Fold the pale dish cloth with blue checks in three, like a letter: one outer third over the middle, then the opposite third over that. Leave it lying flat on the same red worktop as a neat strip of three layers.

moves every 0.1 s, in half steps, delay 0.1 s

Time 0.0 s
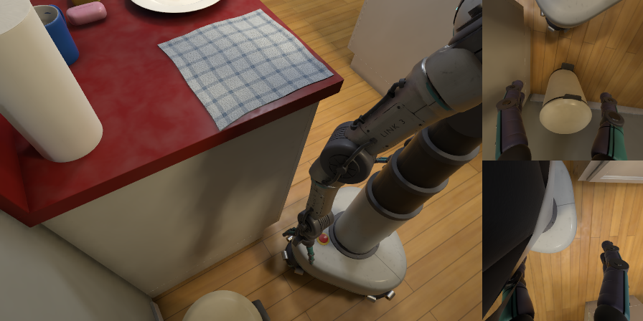C557 R615704368481598504445486582083t500443593i508549597m492549597e627607376 L542702308495600492560497420083t500550596i508451597m492451597e548605320

hold
R508500493498504499500t500488491 L489484512501506498500t500496500i500504500m500504500
R502498494498502499500t500492494 L474458508502510497500t500493500i500507500m500507500
R495498496t500497498 L464434498505510496500t500490500i500510500m500510500
Rt500501501 L455416497505512496500t500489500i500510500m500510500
R495498496t500505504 L452408501506514495500t500491500i500511500m500511500
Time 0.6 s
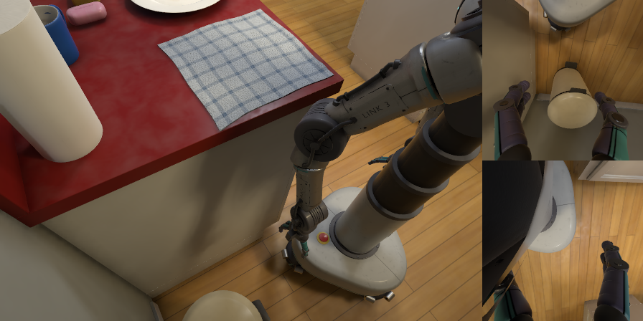C557 R616704368482598504445486582083t500436587i508549597m492549597e628607376 L534689309496600496552498415068t500540596i508461597m492461597e531593328

R495498496499502502500t500507505 L452404504505516494500t500493500i500511500m500511500
Rt500510506 L455404504504516495500t500495500i500511500m500511500
Rt500512507 L455404504504516495500t500495500i500504500m500504500
Rt500514508 L455404504502516497500t500494500i500504500m500504500
Rt500515508 L453402503500516500500t500497500i500501500m500501500
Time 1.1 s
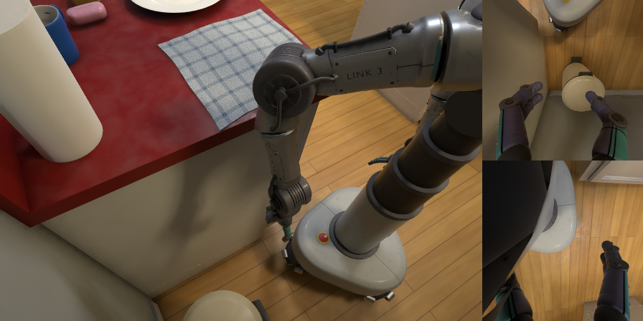C557 R616704368481598503444487582083t500443592i508549597m492549597e627607377 L522662310500600500539500408047t500531596i508472597m492472597e515567328

Rt500513506 L453402503500518500500t500494500i500509499m500509499
Rt500510504 L456402502500518500500t500502500i500501500m500501500
L459400505500516500500t500499500
Rt500502501 L464398505500516500500t500496499i500501500m500501500
Rt500496499 L469406505500514500500t500497500i500499500m500499500
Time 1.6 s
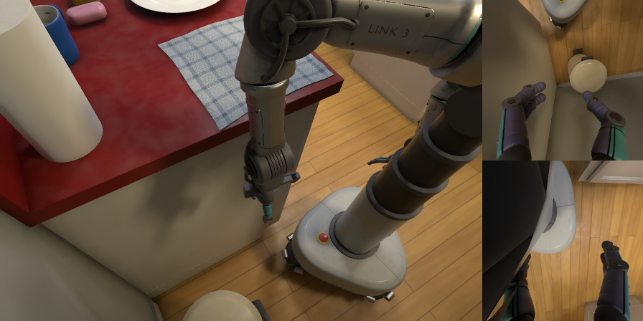C557 R615704368481598504446486583081t500456599i508549597m492549597e627607376 L509632310501600500522500402040t500527596i508476597m492476597e512537319

Rt500494498 L475418504500514503500t500498500
Rt500494498 L479424504500514503500
Rt500494497 L481416508500516500500e544442431
Rt500494497 L480404510500518500500e549438457
Rt500493497 L478398516500520500500e550436483
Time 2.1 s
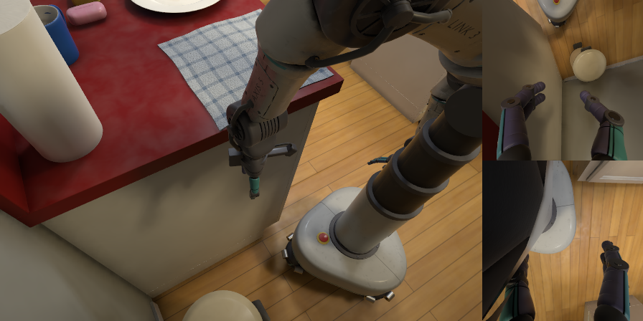C557 R616704368481598504446486583083t500453597i508549597m492549597e628607376 L504608312500600500507500400040t500526596i508475597m492475597e524518298

Rt500493497 L480398527500524500500e548436513
Rt500493497 L477412548500528500500e533446539
R500500497 L474430568500530500500e516464552
Rt500493497 L472460581500530500500e497488555
Rt500493496 L470488590500528500500
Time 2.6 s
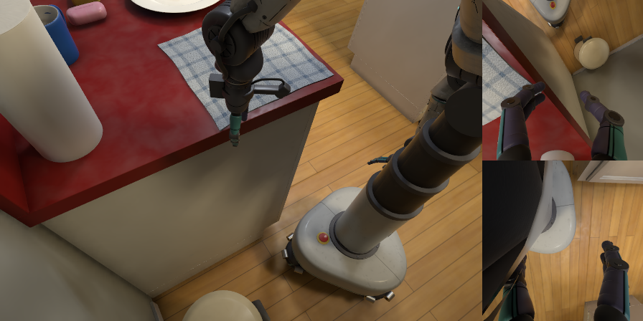C557 R616704368481598504445486583083t500451597i508549597m492549597e628607376 L497590329500600499480499402040t500526596i508475597m492475597e530506308

L473504580501520498500
L479508562503514500500
L488506536502508501500
L496502512
hold
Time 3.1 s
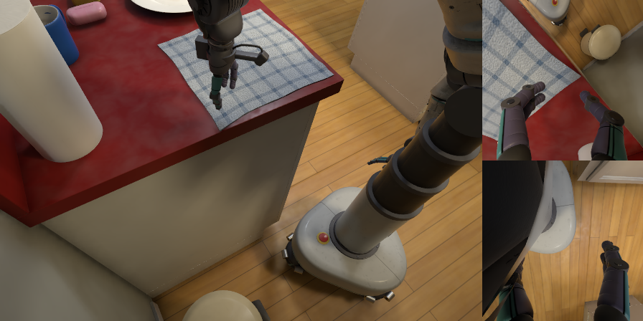C557 R615704368481598504445486583083t500450595i508549597m492549597e628607376 L493591341500600500471500404040t500526596i508475597m492475597e525510316

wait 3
Rt500495498
L498498499
hold
Rt500495498
L501500498
hold
L500512500
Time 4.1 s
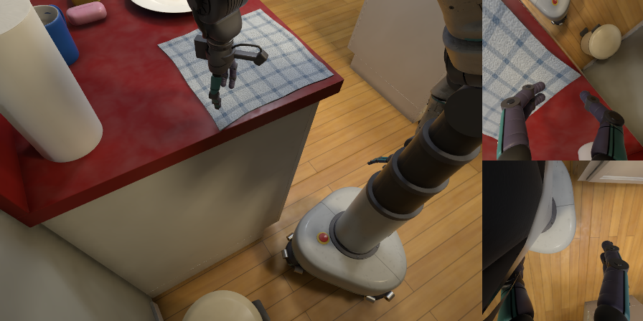C557 R616704368481598504445486582083t500450596i508549597m492549597e628607376 L493591340500600500471500404040t500526596i508475597m492475597e525510316

L502528504
L502538504
L502540501
L502536501
L502530501
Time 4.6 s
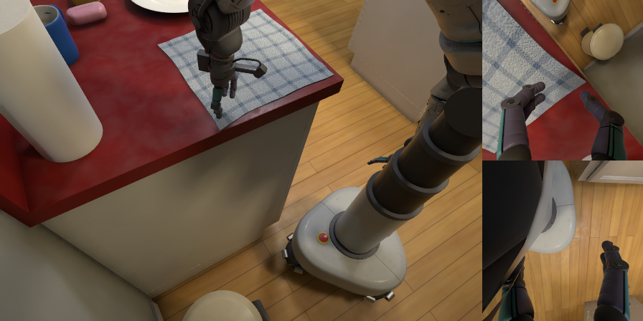C557 R616704368481598504445486582083t500450596i508549597m492549597e628607376 L493601341500600500471500404040t500526596i508475597m492475597e522515319

L500524500
L500518500
L500510500
hold
hold
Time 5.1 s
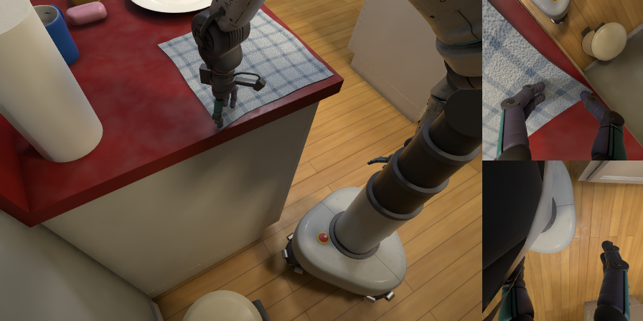C557 R616704368481598504445486582083t500450596i508549597m492549597e628607376 L493605341500600500471500404040t500526596i508475597m492475597e520518320

Lt500491500i500509500m500509500
Lt500478499i500516500m500516500
Lt500477497i500517498m500517498
Lt500482497i500517497m500517497
Li500513497m500513497
hold
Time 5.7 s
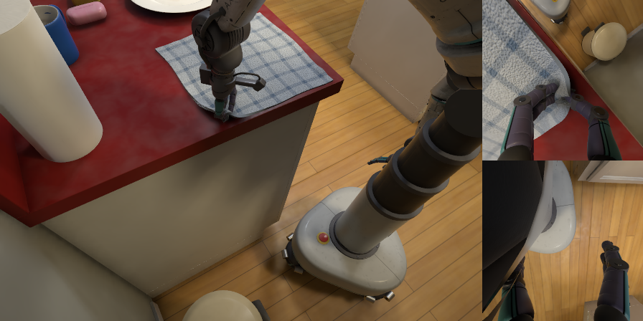C557 R616704368481598504445486582083t500450596i508549597m492549597e628607376 L493605341500600500471500404000t500504594i508493595m492493596e520518320

hold
Lm500505498
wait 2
L501478518500490500500
L503458540500480500500
L505452551500474500500
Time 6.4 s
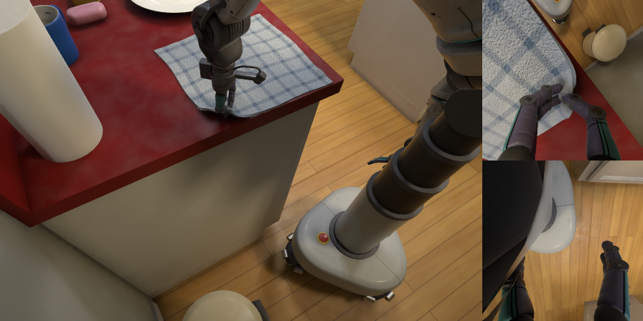C557 R616704368481598504445486582083t500450596i508549597m492549597e628607376 L494600345500600500479500402000t500505595i508495596m492495596e522515323

Rt500496498 L507454558500470500500
L509460562500466500500
L511466563500464500500
L506476562500462500500
L500488557500462500500
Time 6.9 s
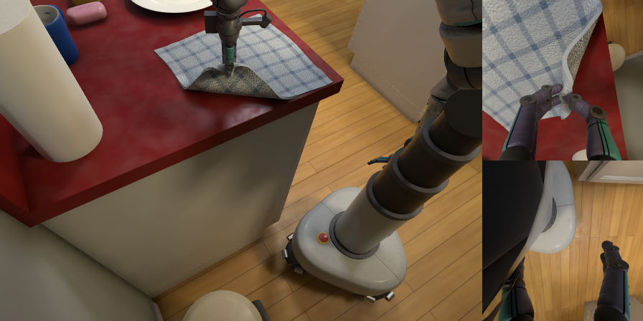C557 R616704368481598504445486582083t500450596i508549597m492549597e628607376 L495590364500600500515500401000t500505595i508495596m492495596e528512334

L495496554500464500500
L490498550502464501500
L485500546503462500500
L479502542501462498500
L461508533500464500500
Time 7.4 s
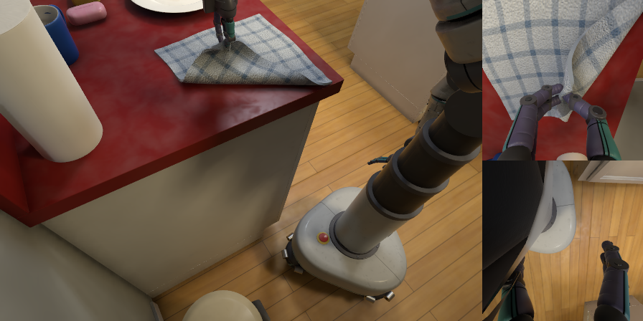C557 R616704368481598504445486582083t500450596i508549597m492549597e628607376 L492590376500600500546500411000t500505595i508495596m492495596e528518345

L444514521500464500500
L442518501500466500500
L448516486500472500500
L468508486499484502500i500504498
hold
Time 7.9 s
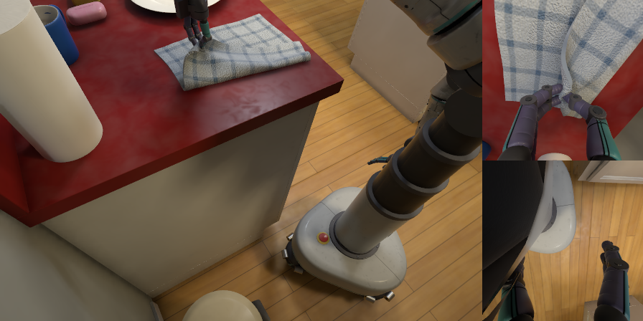C557 R616704368481598504445486582083t500450596i508549597m492549597e628607376 L479594376500600500568499427000t500505595i508495596m492495596e523532348

Rt500497499 L500500500502500501500
hold
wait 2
Rt500497498
hold
hold
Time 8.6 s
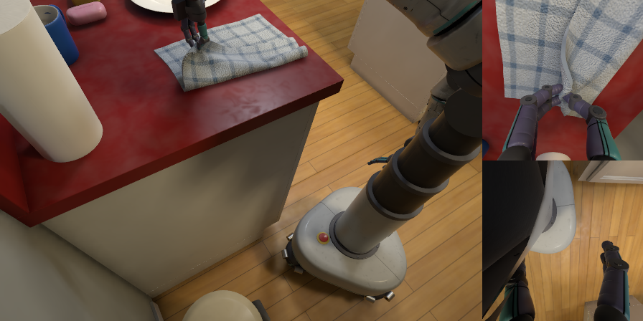C557 R616704368481598504445486583083t500450596i508549597m492549597e628607376 L479594376500600500568500427000t500505595i508495596m492495596e523532348

L502498501
hold
L500500500
hold
L499502492500492500500
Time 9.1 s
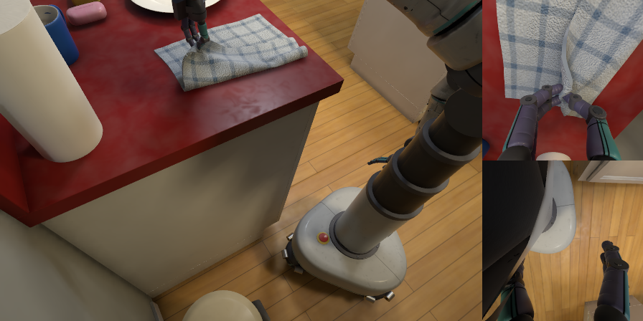C557 R616704368481598504445486583083t500450596i508549597m492549597e628607376 L479594377500600500568500426000t500505595i508495596m492495596e523532348

L498506479500478500500
L500512470500470500500
L501514466500470500500
L503516465500474500500
L505518466500476500500
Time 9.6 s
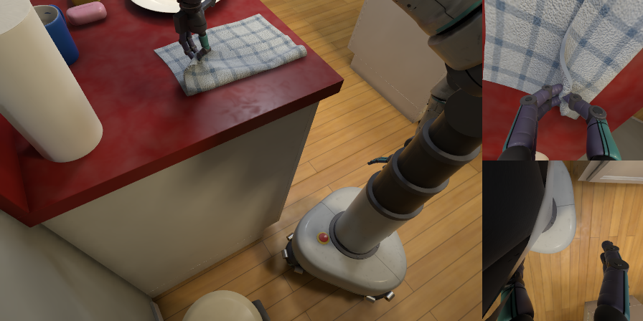C557 R616704368481598504445486583083t500450596i508549597m492549597e628607376 L479597369500600500583500445000t500505595i508496596m492495596e522528345

L507522470500478500500
L508526476498478499500
L508522483498484499500
Rt500497499
hold
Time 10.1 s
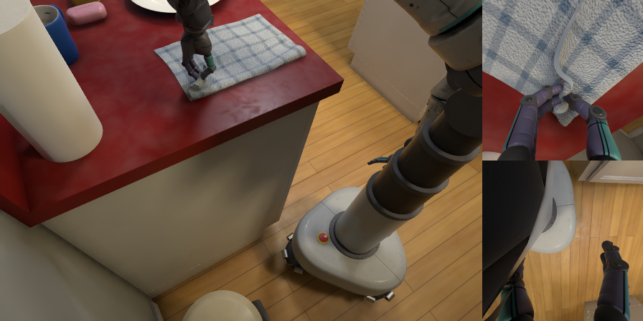C557 R616704368481598504445486582083t500450596i508549597m492549597e628607376 L481602364500600500591500459000t500505595i508496596m492495596e522528344

hold
L500500500502500504500t500507501i500494501m500494501
L500502500502500507500t500512501i500489501m500489501
L500500500501500508500t500517500i500483501m500484501
L497498500502500511500t500513500m500487501
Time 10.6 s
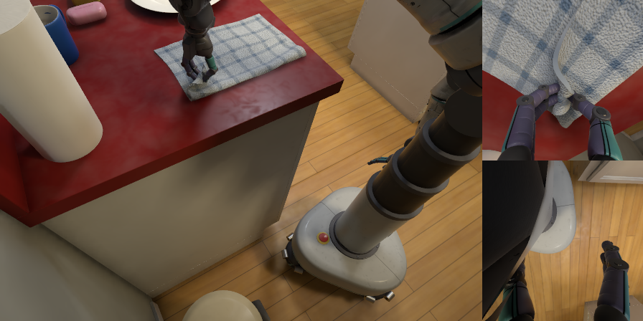C557 R616704368481598504445486583083t500450596i508549597m492549597e628607376 L481603364496600501591504459016t500515596i508487597m492487596e522526344

L489498502503500512500t500510500i500489500m500489500
L480498503502500511500t500507500i500493500m500492500
L474498505502500511500
L468498506503500510500
L466500505501500506500
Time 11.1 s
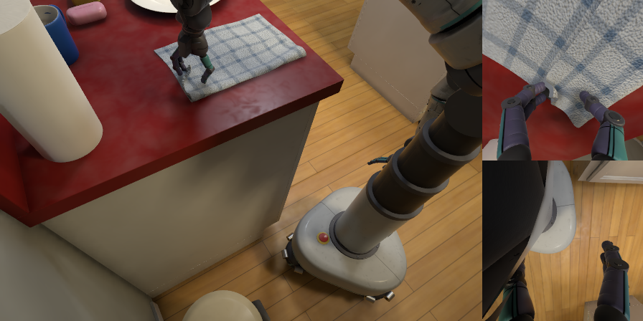C557 R616704368481598504445486583083t500450596i508549597m492549597e628607376 L474602365485599503590515459039t500526596i508476597m492475597e522528344

L466502505i500499500
L468500506
Rt500498498 L471500506
L478504503
L487506500
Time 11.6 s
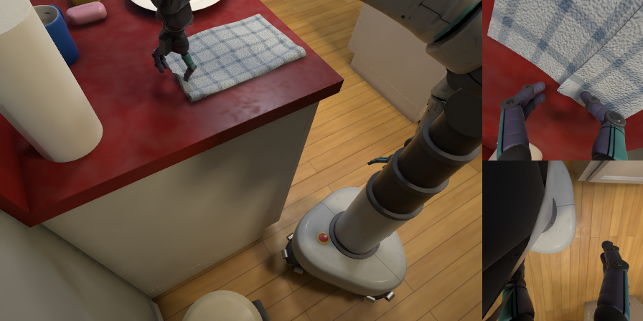C557 R616704368481598504445486583083t500450596i508549597m492549597e628607376 L466603366485599503590515459040t500526596i508475597m492475597e519537344

L494506501
Rt500497499 L500506500502498501500
L506506492502494501500
L513504480500488500500
L523504465500480500500t500502501
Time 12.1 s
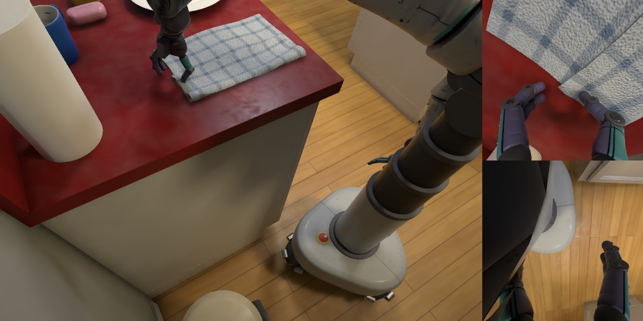C557 R616704368481598504445486583083t500450596i508549597m492549597e628607376 L467604365484599502592515463037t500524595i508475597m492475597e519536344

L532504454500472500500
L537502447500468500500t500504501
L535502449500468500500t500506501
L528504459500476500500
L520502470497484500500t500506501
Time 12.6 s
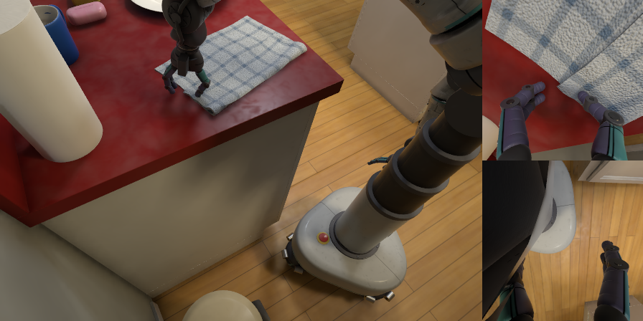C557 R616704368481598504445486583083t500450596i508549597m492549597e628607376 L476604353484599499598516488037t500523595i508475597m492475597e522524341

L512498484t500507501
L502492494500498500500
L490492497t500504501
Rt500497499 L481496496t500499500
Rt500498499 L478500496t500497500
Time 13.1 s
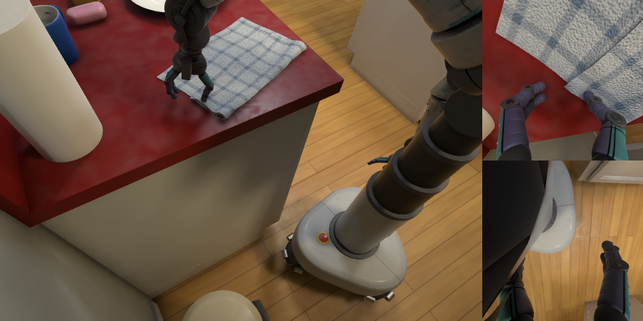C557 R616704368481598504445486582083t500450596i508549597m492549597e628607376 L474602350484599497598515491043t500529597i508475597m492475597e522524340

L477498498
Rt500498500 L480482500500498497500t500498500
L485468506502494491500
Rt500499500 L489468522506488482500
L493476537506482475500
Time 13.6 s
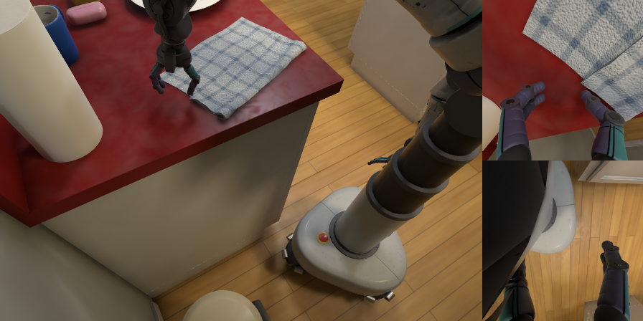C557 R616704368481598504445486583083t500450597i508549597m492549597e628607376 L470597353494600499600506498041t500527596i508475597m492475597e520527339

L493480552508476483500
L495484561509472494500
Rt500498499 L495492554513474502500
L496498542516478505500
L499500522512488504500
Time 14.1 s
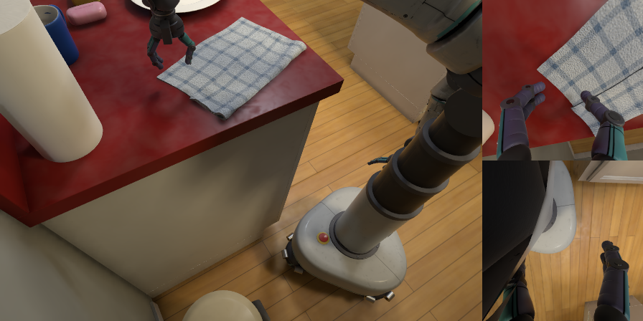C557 R616704368481598504445486583083t500450596i508549597m492549597e628607376 L468594367497599510598501521041t500527596i508475597m492475597e519535343

hold
hold
hold
L493518502
Rt500498498 L490536507497502500500
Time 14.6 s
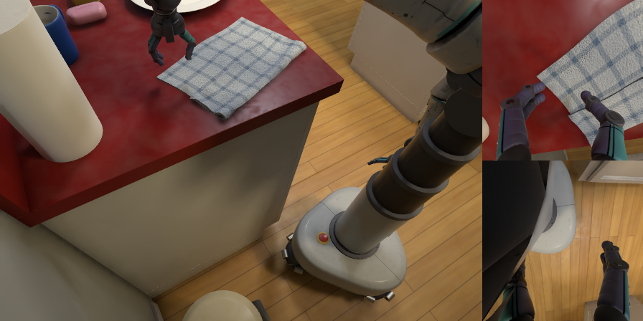C557 R616704368481598504445486583083t500450596i508549597m492549597e628607376 L468596367496599511598502521041t500527596i508475597m492475597e519536343

L492540504
L497536500498500499500
L500526500
Rt500497499 L500518500
L500510500
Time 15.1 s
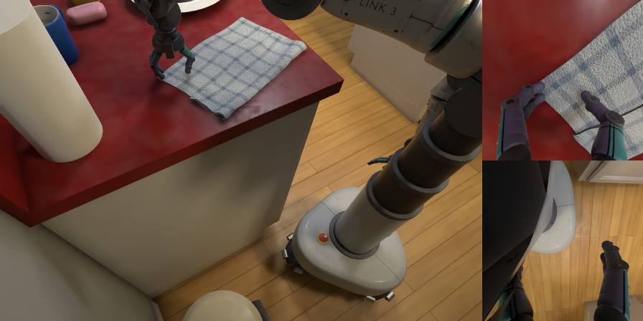C557 R616704368481598504445486583083t500450595i508549597m492549597e628607376 L467604368497600509598501521041t500527596i508475597m492475597e517545344

hold
hold
Lt500493499i500506500m500506500
Rt500498499 Lt500480500i500514501m500514501
Rt500498500 Lt500477498i500517499m500517499
Lt500481497i500517497m500517498
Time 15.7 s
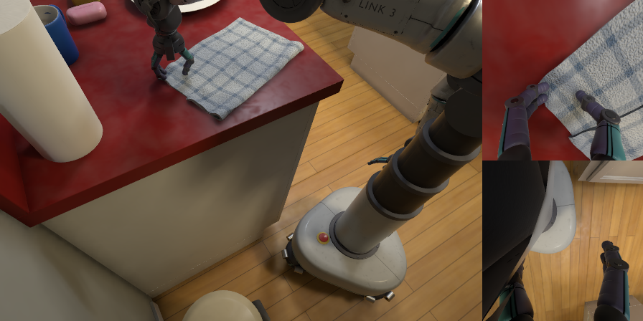C557 R616704368481598504445486583083t500451596i508549597m492549597e628607376 L467604368496600509598502521017t500512597i508485597m492484597e517546344

Rt500499500 Lt500489497i500515496m500516497
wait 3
Rt500498499
hold
hold
L518480499494512498500
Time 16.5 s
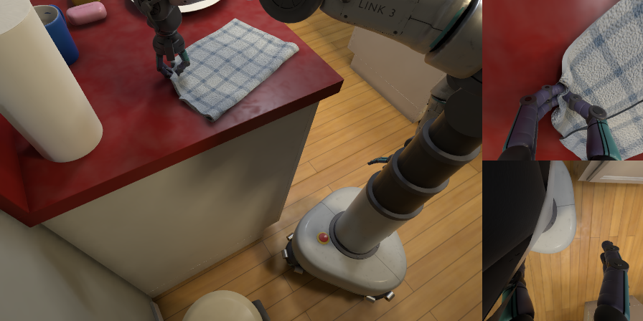C557 R616704368481598504445486583083t500451596i508549597m492549597e628607376 L467605368497600509598502520000t500505595i508496595m492496595e517546344

L538458499488524496500
Rt500498499 L551450498487530498500
L557454497490534497500
L563460499494536498500
L566466499498536499500
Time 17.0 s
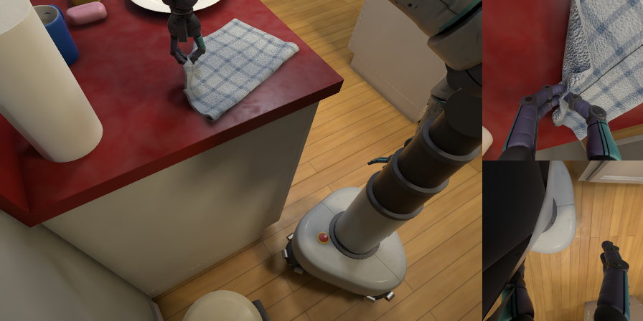C557 R616704368481598504445486583083t500450596i508549597m492549597e628607376 L479594368500600500600500495000t500505595i508496595m492496595e525524346

L562476497500538500500
Rt500497499 L559486491500538500500
L552494487500536500500
L550498483498536499500
L545500476498538499500
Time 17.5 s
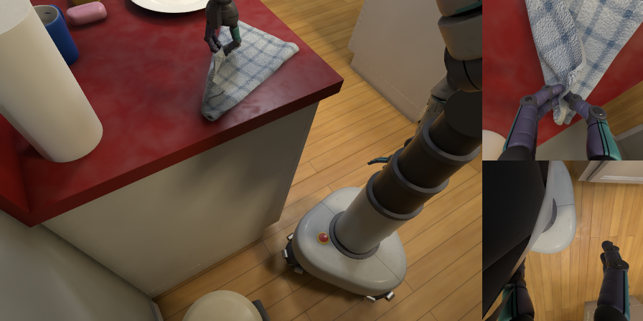C557 R616704368481598504445486583083t500450596i508549597m492549597e628607376 L495590366500600500592501461000t500505595i508496595m492496595e533511343

Rt500498498 L537502470500538500500
L528508456501536498500
Rt500497498 L516514442501536498500
L497518443500534500500
L486516452500528500500
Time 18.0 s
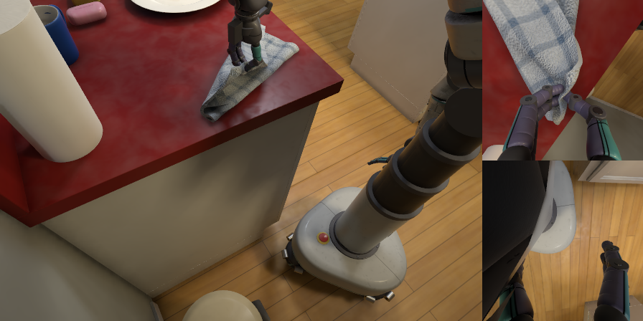C557 R616704368481598504445486583083t500450596i508549597m492549597e628607376 L503592354500600501572500431000t500505595i508496595m492496595e532507333

L487510470498516499500
hold
Rt500498499
hold
Rt500499500
hold
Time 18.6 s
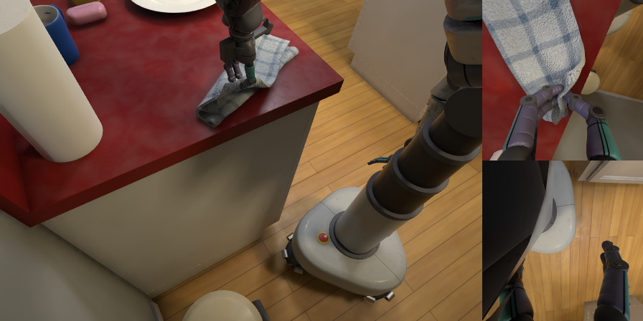C557 R616704368481598504445486583083t500451596i508549597m492549597e628607376 L500594349501600500565499424000t500505595i508496595m492496595e530508331

Rt500499500 L498500499502502501500
L485504494502512501500
L468508489500524500500
Rt500499500 L463512490500530500500
L462512494500530500500
L463512503500526500500
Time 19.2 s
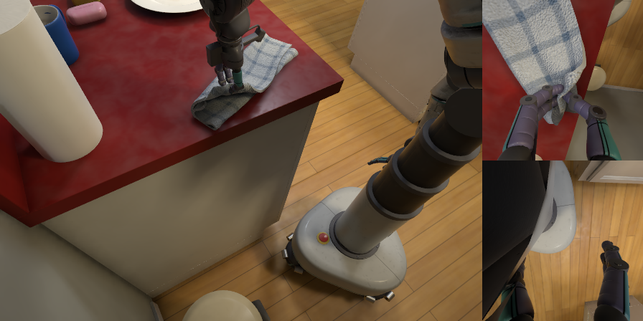C557 R616704368481598504445486582083t500451596i508549597m492549597e628607376 L494596347500600500550500413000t500505595i508496595m492496595e525512327

L466516509500522500500
L475522514500518500500
L483524512500516500500
Rt500499499 L491516508
hold
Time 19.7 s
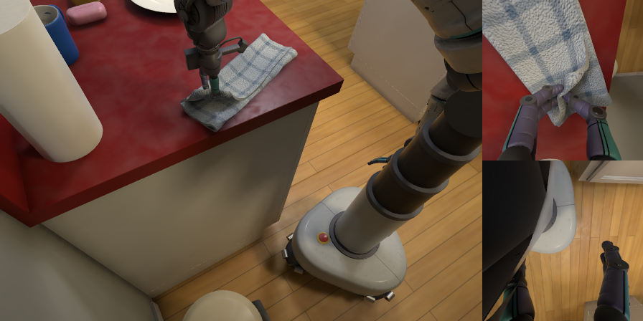C557 R616704368481598504445486583083t500451597i508549597m492549597e628607376 L487601350501600500533500406000t500505595i508496595m492496595e520520328

hold
hold
Rt500498499 L500502500496500499500t500507501i500493502m500493502
L500504500490500500500t500512501i500487502m500488502
L501502498488500499500t500517501i500483502m500483501
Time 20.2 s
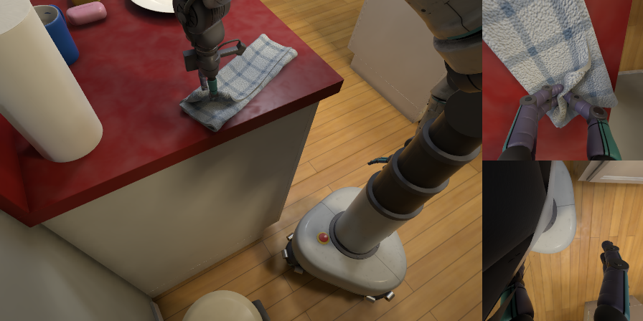C557 R616704368481598504445486583083t500451596i508549597m492549597e628607376 L487602350501600495533495406012t500512596i508489597m492489597e520520330

L501500496488500499500
L502498487487500498500t500511500i500489500m500489500
L504496478485500496500t500507500i500493500m500492500
Rt500499500 L504496471485500496500m500495500
L506498465487500498500t500502500
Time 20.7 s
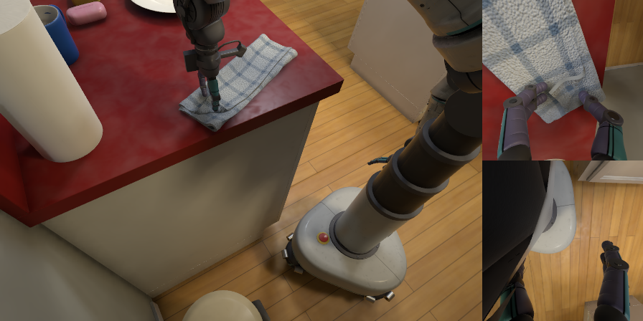C557 R616704368481598504445486583083t500451596i508549597m492549597e628607376 L487601345503599484533484407038t500525596i508476597m492476597e521520333

L507498460493500500500
L505500459
L506500462
L506498465
L505498466
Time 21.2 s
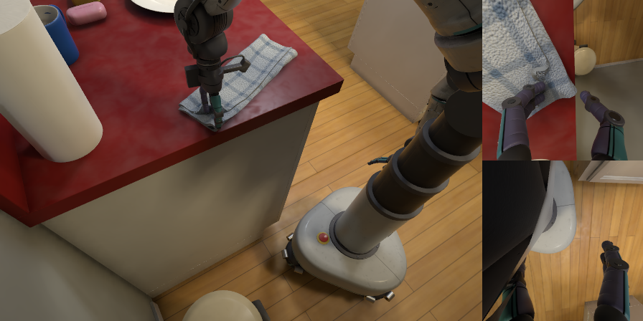C557 R616704368481598504445486582083t500451597i508549597m492549597e628607376 L489601335503598481533481407040t500526596i508475597m492475597e522517329

L505500469
L504498475
Rt500498499 L502498481
L502498487
L502496491
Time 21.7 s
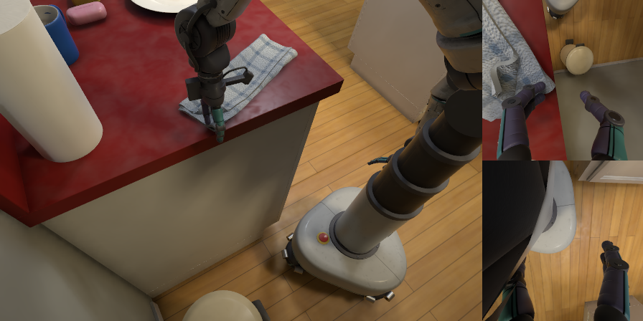C557 R616704368481598504445486582083t500451596i508549597m492549597e628607376 L490601328503598481533481408040t500526596i508475597m492475597e522516325

L502476501
Rt500498499 L502458511500502500500
L503464527501510498500
L502482541504520498500
L502492541507532498500
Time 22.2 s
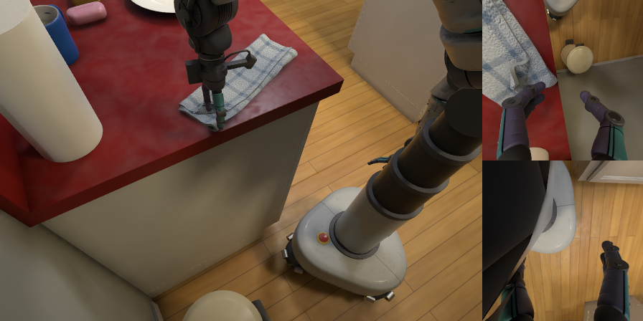C557 R616704368481598504445486582083t500451596i508549597m492549597e628607376 L490594334503598482525482405040t500526596i508475597m492475597e525512325

L502498534508544499500
L502500531510548497500
L502500531511548496500
L501498533510548497500
L501498533510548497500
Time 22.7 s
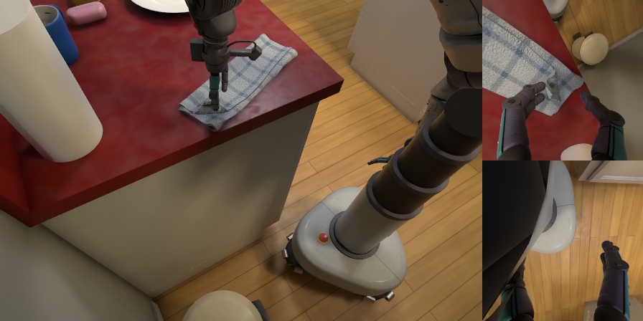C557 R616704368481598504445486582083t500451596i508549597m492549597e628607376 L491594343499600490481490402040t500526596i508475597m492475597e524513323

L502500531511548496500
L502500531510546497500
Rt500499499 L500500530510542497500
L500500527507536498500
L501500516504522498500
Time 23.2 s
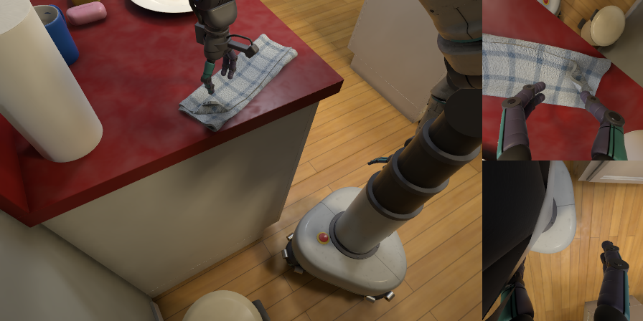C557 R616704368481598504445486582083t500451596i508549597m492549597e628607376 L491594352500600499443499418040t500526596i508475597m492475597e521516321

Rt500499500
hold
Rt500500501
L498500499500496500500
L488500489496482502500
L480500480490464503500
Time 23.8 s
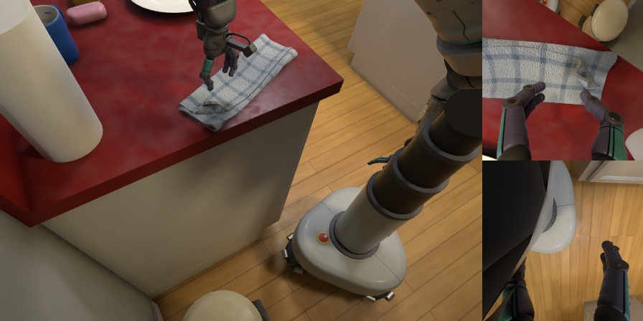C557 R616704368481598504445486583083t500451597i508549597m492549597e628607376 L490594352500600499445499416040t500526596i508475597m492475597e521516322

L477502478487452500500
Rt500499499 L480504477487446500500
L486504482486446502500
L495506486485446504500
Rt500498499 L502516491486450505500
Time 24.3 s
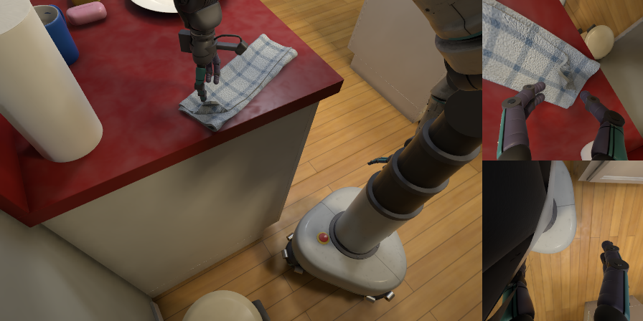C557 R616704368481598504445486583083t500451597i508549597m492549597e628607376 L486595346502599487487488402040t500526596i508475597m492475597e521518328

L506526495489456504500
L506528495492472504500
Rt500498499 L506524492496488502500
L504514488
L502504484500498500500
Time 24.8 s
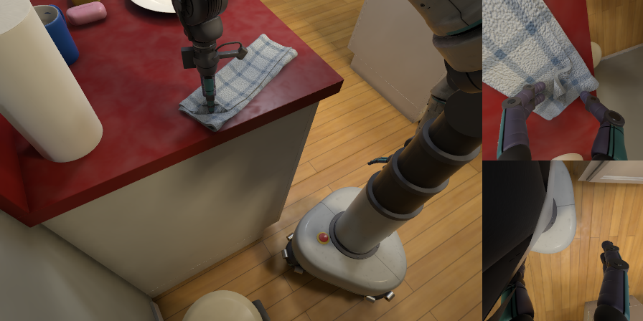C557 R616704368481598504445486583083t500451596i508549597m492549597e628607376 L487601344503598480515480403040t500526596i508475597m492475597e521521333

L503500480
L503498480
L503498480
L504498481
L503498490
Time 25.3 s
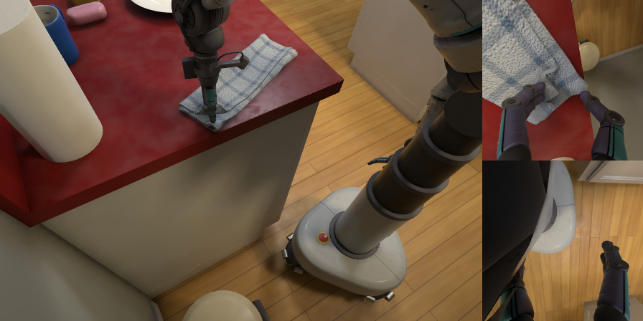C557 R616704368481598504445486583083t500451596i508549597m492549597e628607376 L488601339503598480515480403040t500526596i508475597m492475597e521519330

hold
Rt500499500
hold
L500500497
L500500493
L501502488
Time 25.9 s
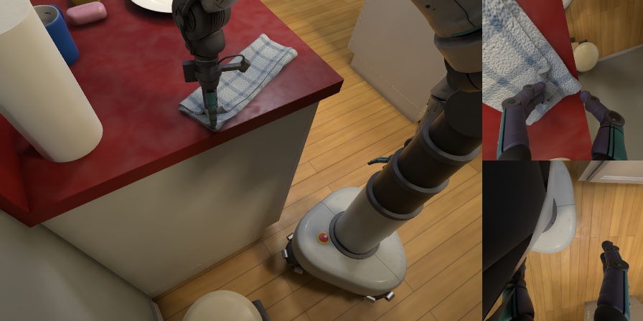C557 R616704368481598504445486582083t500451597i508549597m492549597e628607376 L488601338503598480515480403040t500526596i508475597m492475597e521519329

L502502484
Rt500498499 L503500482
L503500482
L503500482
hold
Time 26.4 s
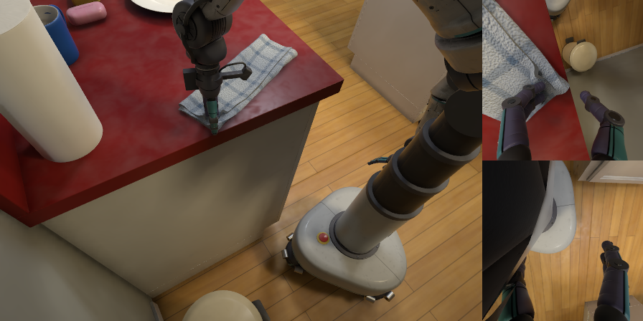C557 R616704368481598504445486582083t500451596i508549597m492549597e628607376 L489601333503598480515480403040t500526596i508475597m492475597e521518326

Rt500498499
hold
hold
L500500493
L501500488
L501500488
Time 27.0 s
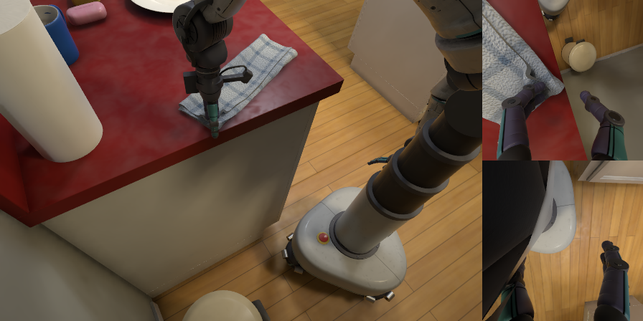C557 R616704368481598504445486582083t500451596i508549597m492549597e628607376 L489601331503598480515480403040t500526596i508475597m492475597e521517326

L501500488
L500498490
L500494493
L500478500504504501500
L499464512507510500500
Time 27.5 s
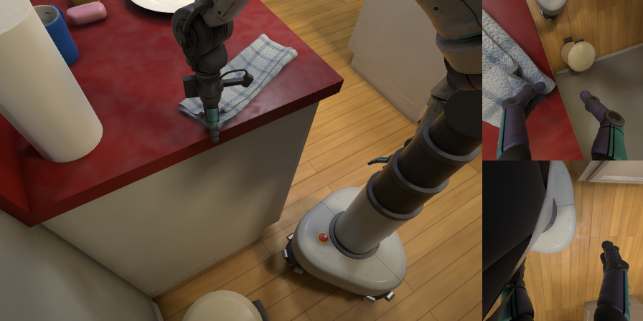C557 R616704368481598504445486582083t500451596i508549597m492549597e628607376 L489599330503598482514481403040t500526596i508475597m492475597e522515323

L499470539513518500500
L499482564516522499500
L504492575516524499500
L513500577513524500500
Rt500499500 L522504574510522500500
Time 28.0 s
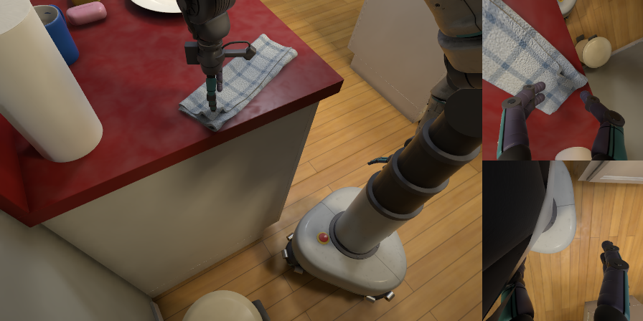C557 R616704368481598504445486582083t500451596i508549597m492549597e628607376 L490595348500600494492495400040t500526596i508475597m492475597e523514325

L529506569510520500500
L527508555509516502500
L523508540506512499500
Rt500498499 L513504522503506500500
hold
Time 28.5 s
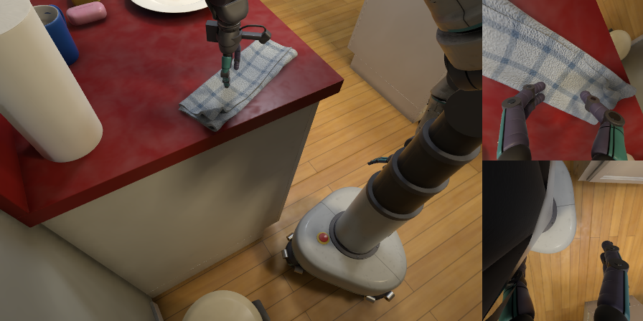C557 R616704368481598504445486582083t500451597i508549597m492549597e628607376 L496597360500600500481500402040t500526596i508475597m492475597e524515331

hold
Rt500498499
Rt500497499 L501502498
L501512498
Rt500497498 L501524498
L500528500
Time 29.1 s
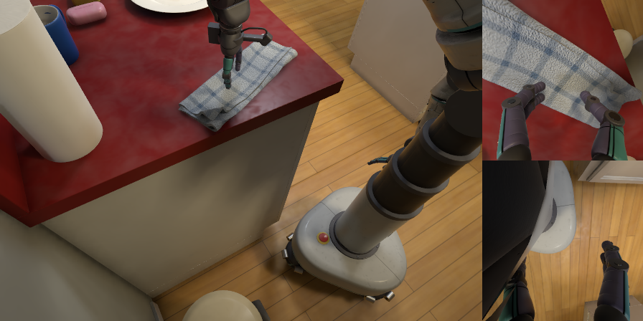C557 R616704368481598504445486583083t500451596i508549597m492549597e628607376 L496600360500600500481500402040t500526596i508475597m492475597e523516332

Rt500497498 L500526500
L500520500
L497514500
L494506505500502500500
L489502512500504500500
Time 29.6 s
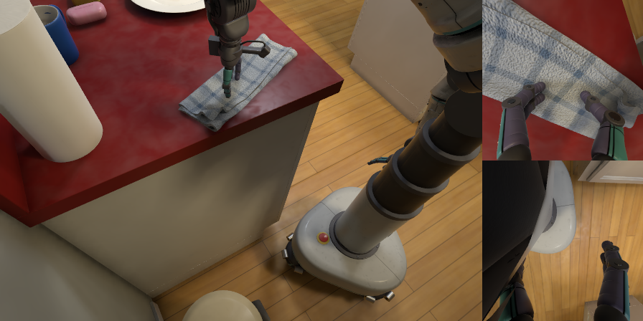C557 R616704368481598504445486583083t500451596i508549597m492549597e628607376 L495604360500600500480500402040t500526596i508476597m492475597e521520334

Rt500498499 L485502516500506500500i500499500
L483500520500506500500
Rt500498500 L484500518500506500500
Rt500498500 L486502515i500498500
Rt500499500 L491502508500502500500
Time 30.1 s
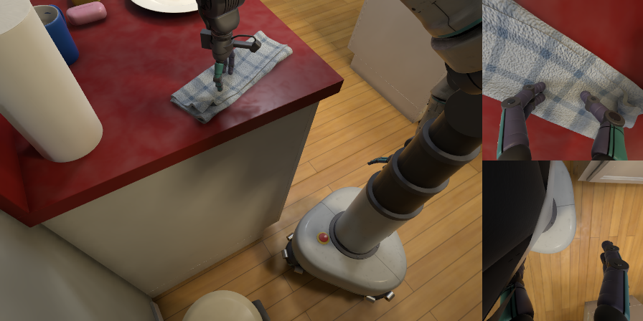C557 R616704368481598504445486583083t500451597i508549597m492549597e628607376 L491604365500600500476500403040t500526596i508475597m492475597e520524336

hold
Rt500498499 L500500500i500498500
hold
L500498500m500499500
Rt500497499 L500482500
L500460497
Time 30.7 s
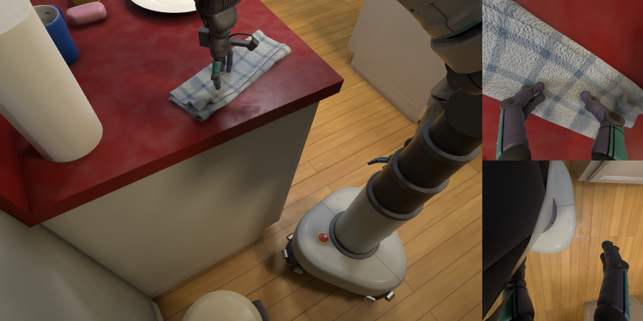C557 R616704368481598504445486582083t500451597i508549597m492549597e628607376 L491601365500600500475500403041t500526596i508474597m492475597e520523336

Rt500497498 L500442480i500501500
L499434462
Rt500497498 L497436440e512458434
L496444425
L497452420
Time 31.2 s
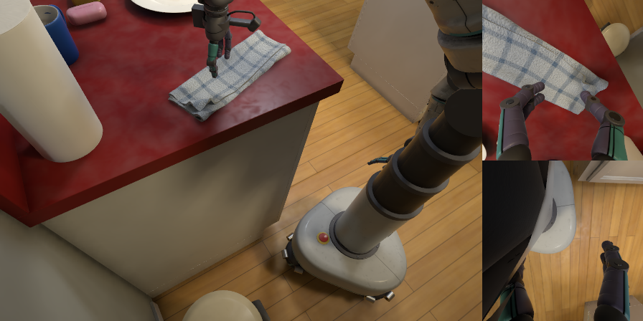C557 R616704368481598504445486583083t500451596i508549597m492549597e628607376 L490586353500600500475500403040t500526596i508475597m492474597e524512322

L496454418
L496458415
L496462415
L497468413e533478459
Rt500498499 L496476415e535470496
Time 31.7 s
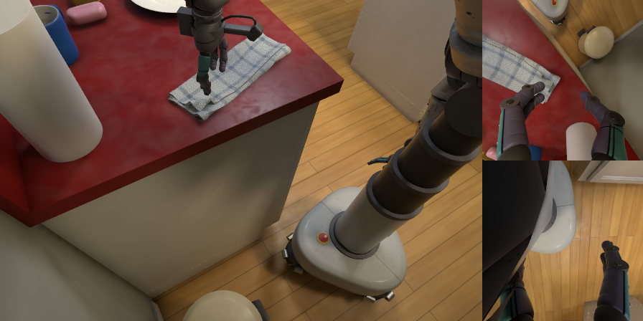C557 R616704368481598504445486583083t500451596i508549597m492549597e628607376 L490575327500600500475500403040t500526596i508475597m492474597e531506304

L495482429e529472514
L497488448e518484513
Rt500498500 L499494472e508492506
Le502498504
Rt500499500 L500500500
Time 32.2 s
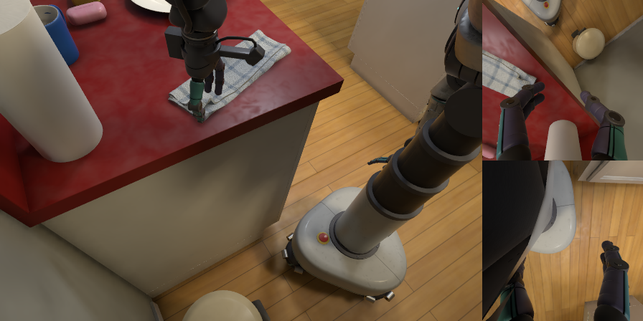C557 R616704368481598504445486582083t500451597i508549597m492549597e628607376 L489573318500600500475500403040t500526596i508475597m492474597e536502307

hold
hold
Rt500498499
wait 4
Rt500497499
hold
Rt500497498
Rt500497498
hold
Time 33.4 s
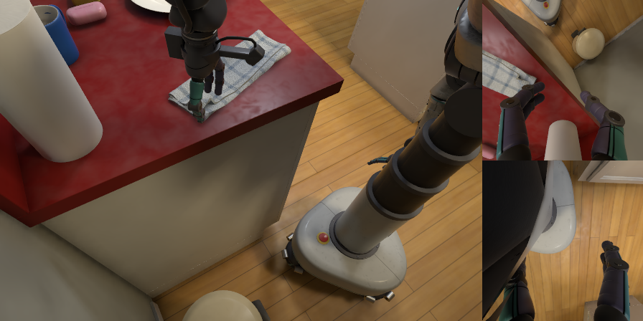C557 R615704368481598504445486583083t500451596i508549597m492549597e627607376 L489573318500600500475500403040t500526596i508475597m492474597e536502307

hold
hold
Rt500496498
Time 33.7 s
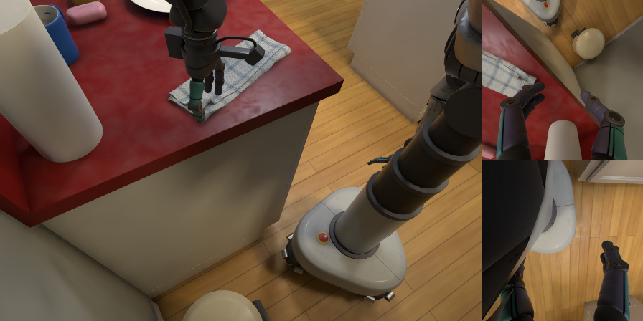C557 R615704368481598504445486583083t500451596i508549597m492549597e627607376 L489573318500600500475500403040t500526596i508475597m492474597e536502307

hold
hold
Rt500497499
hold
Rt500498499
hold
hold
Rt500498499
hold
Rt500498500
Rt500499500
done
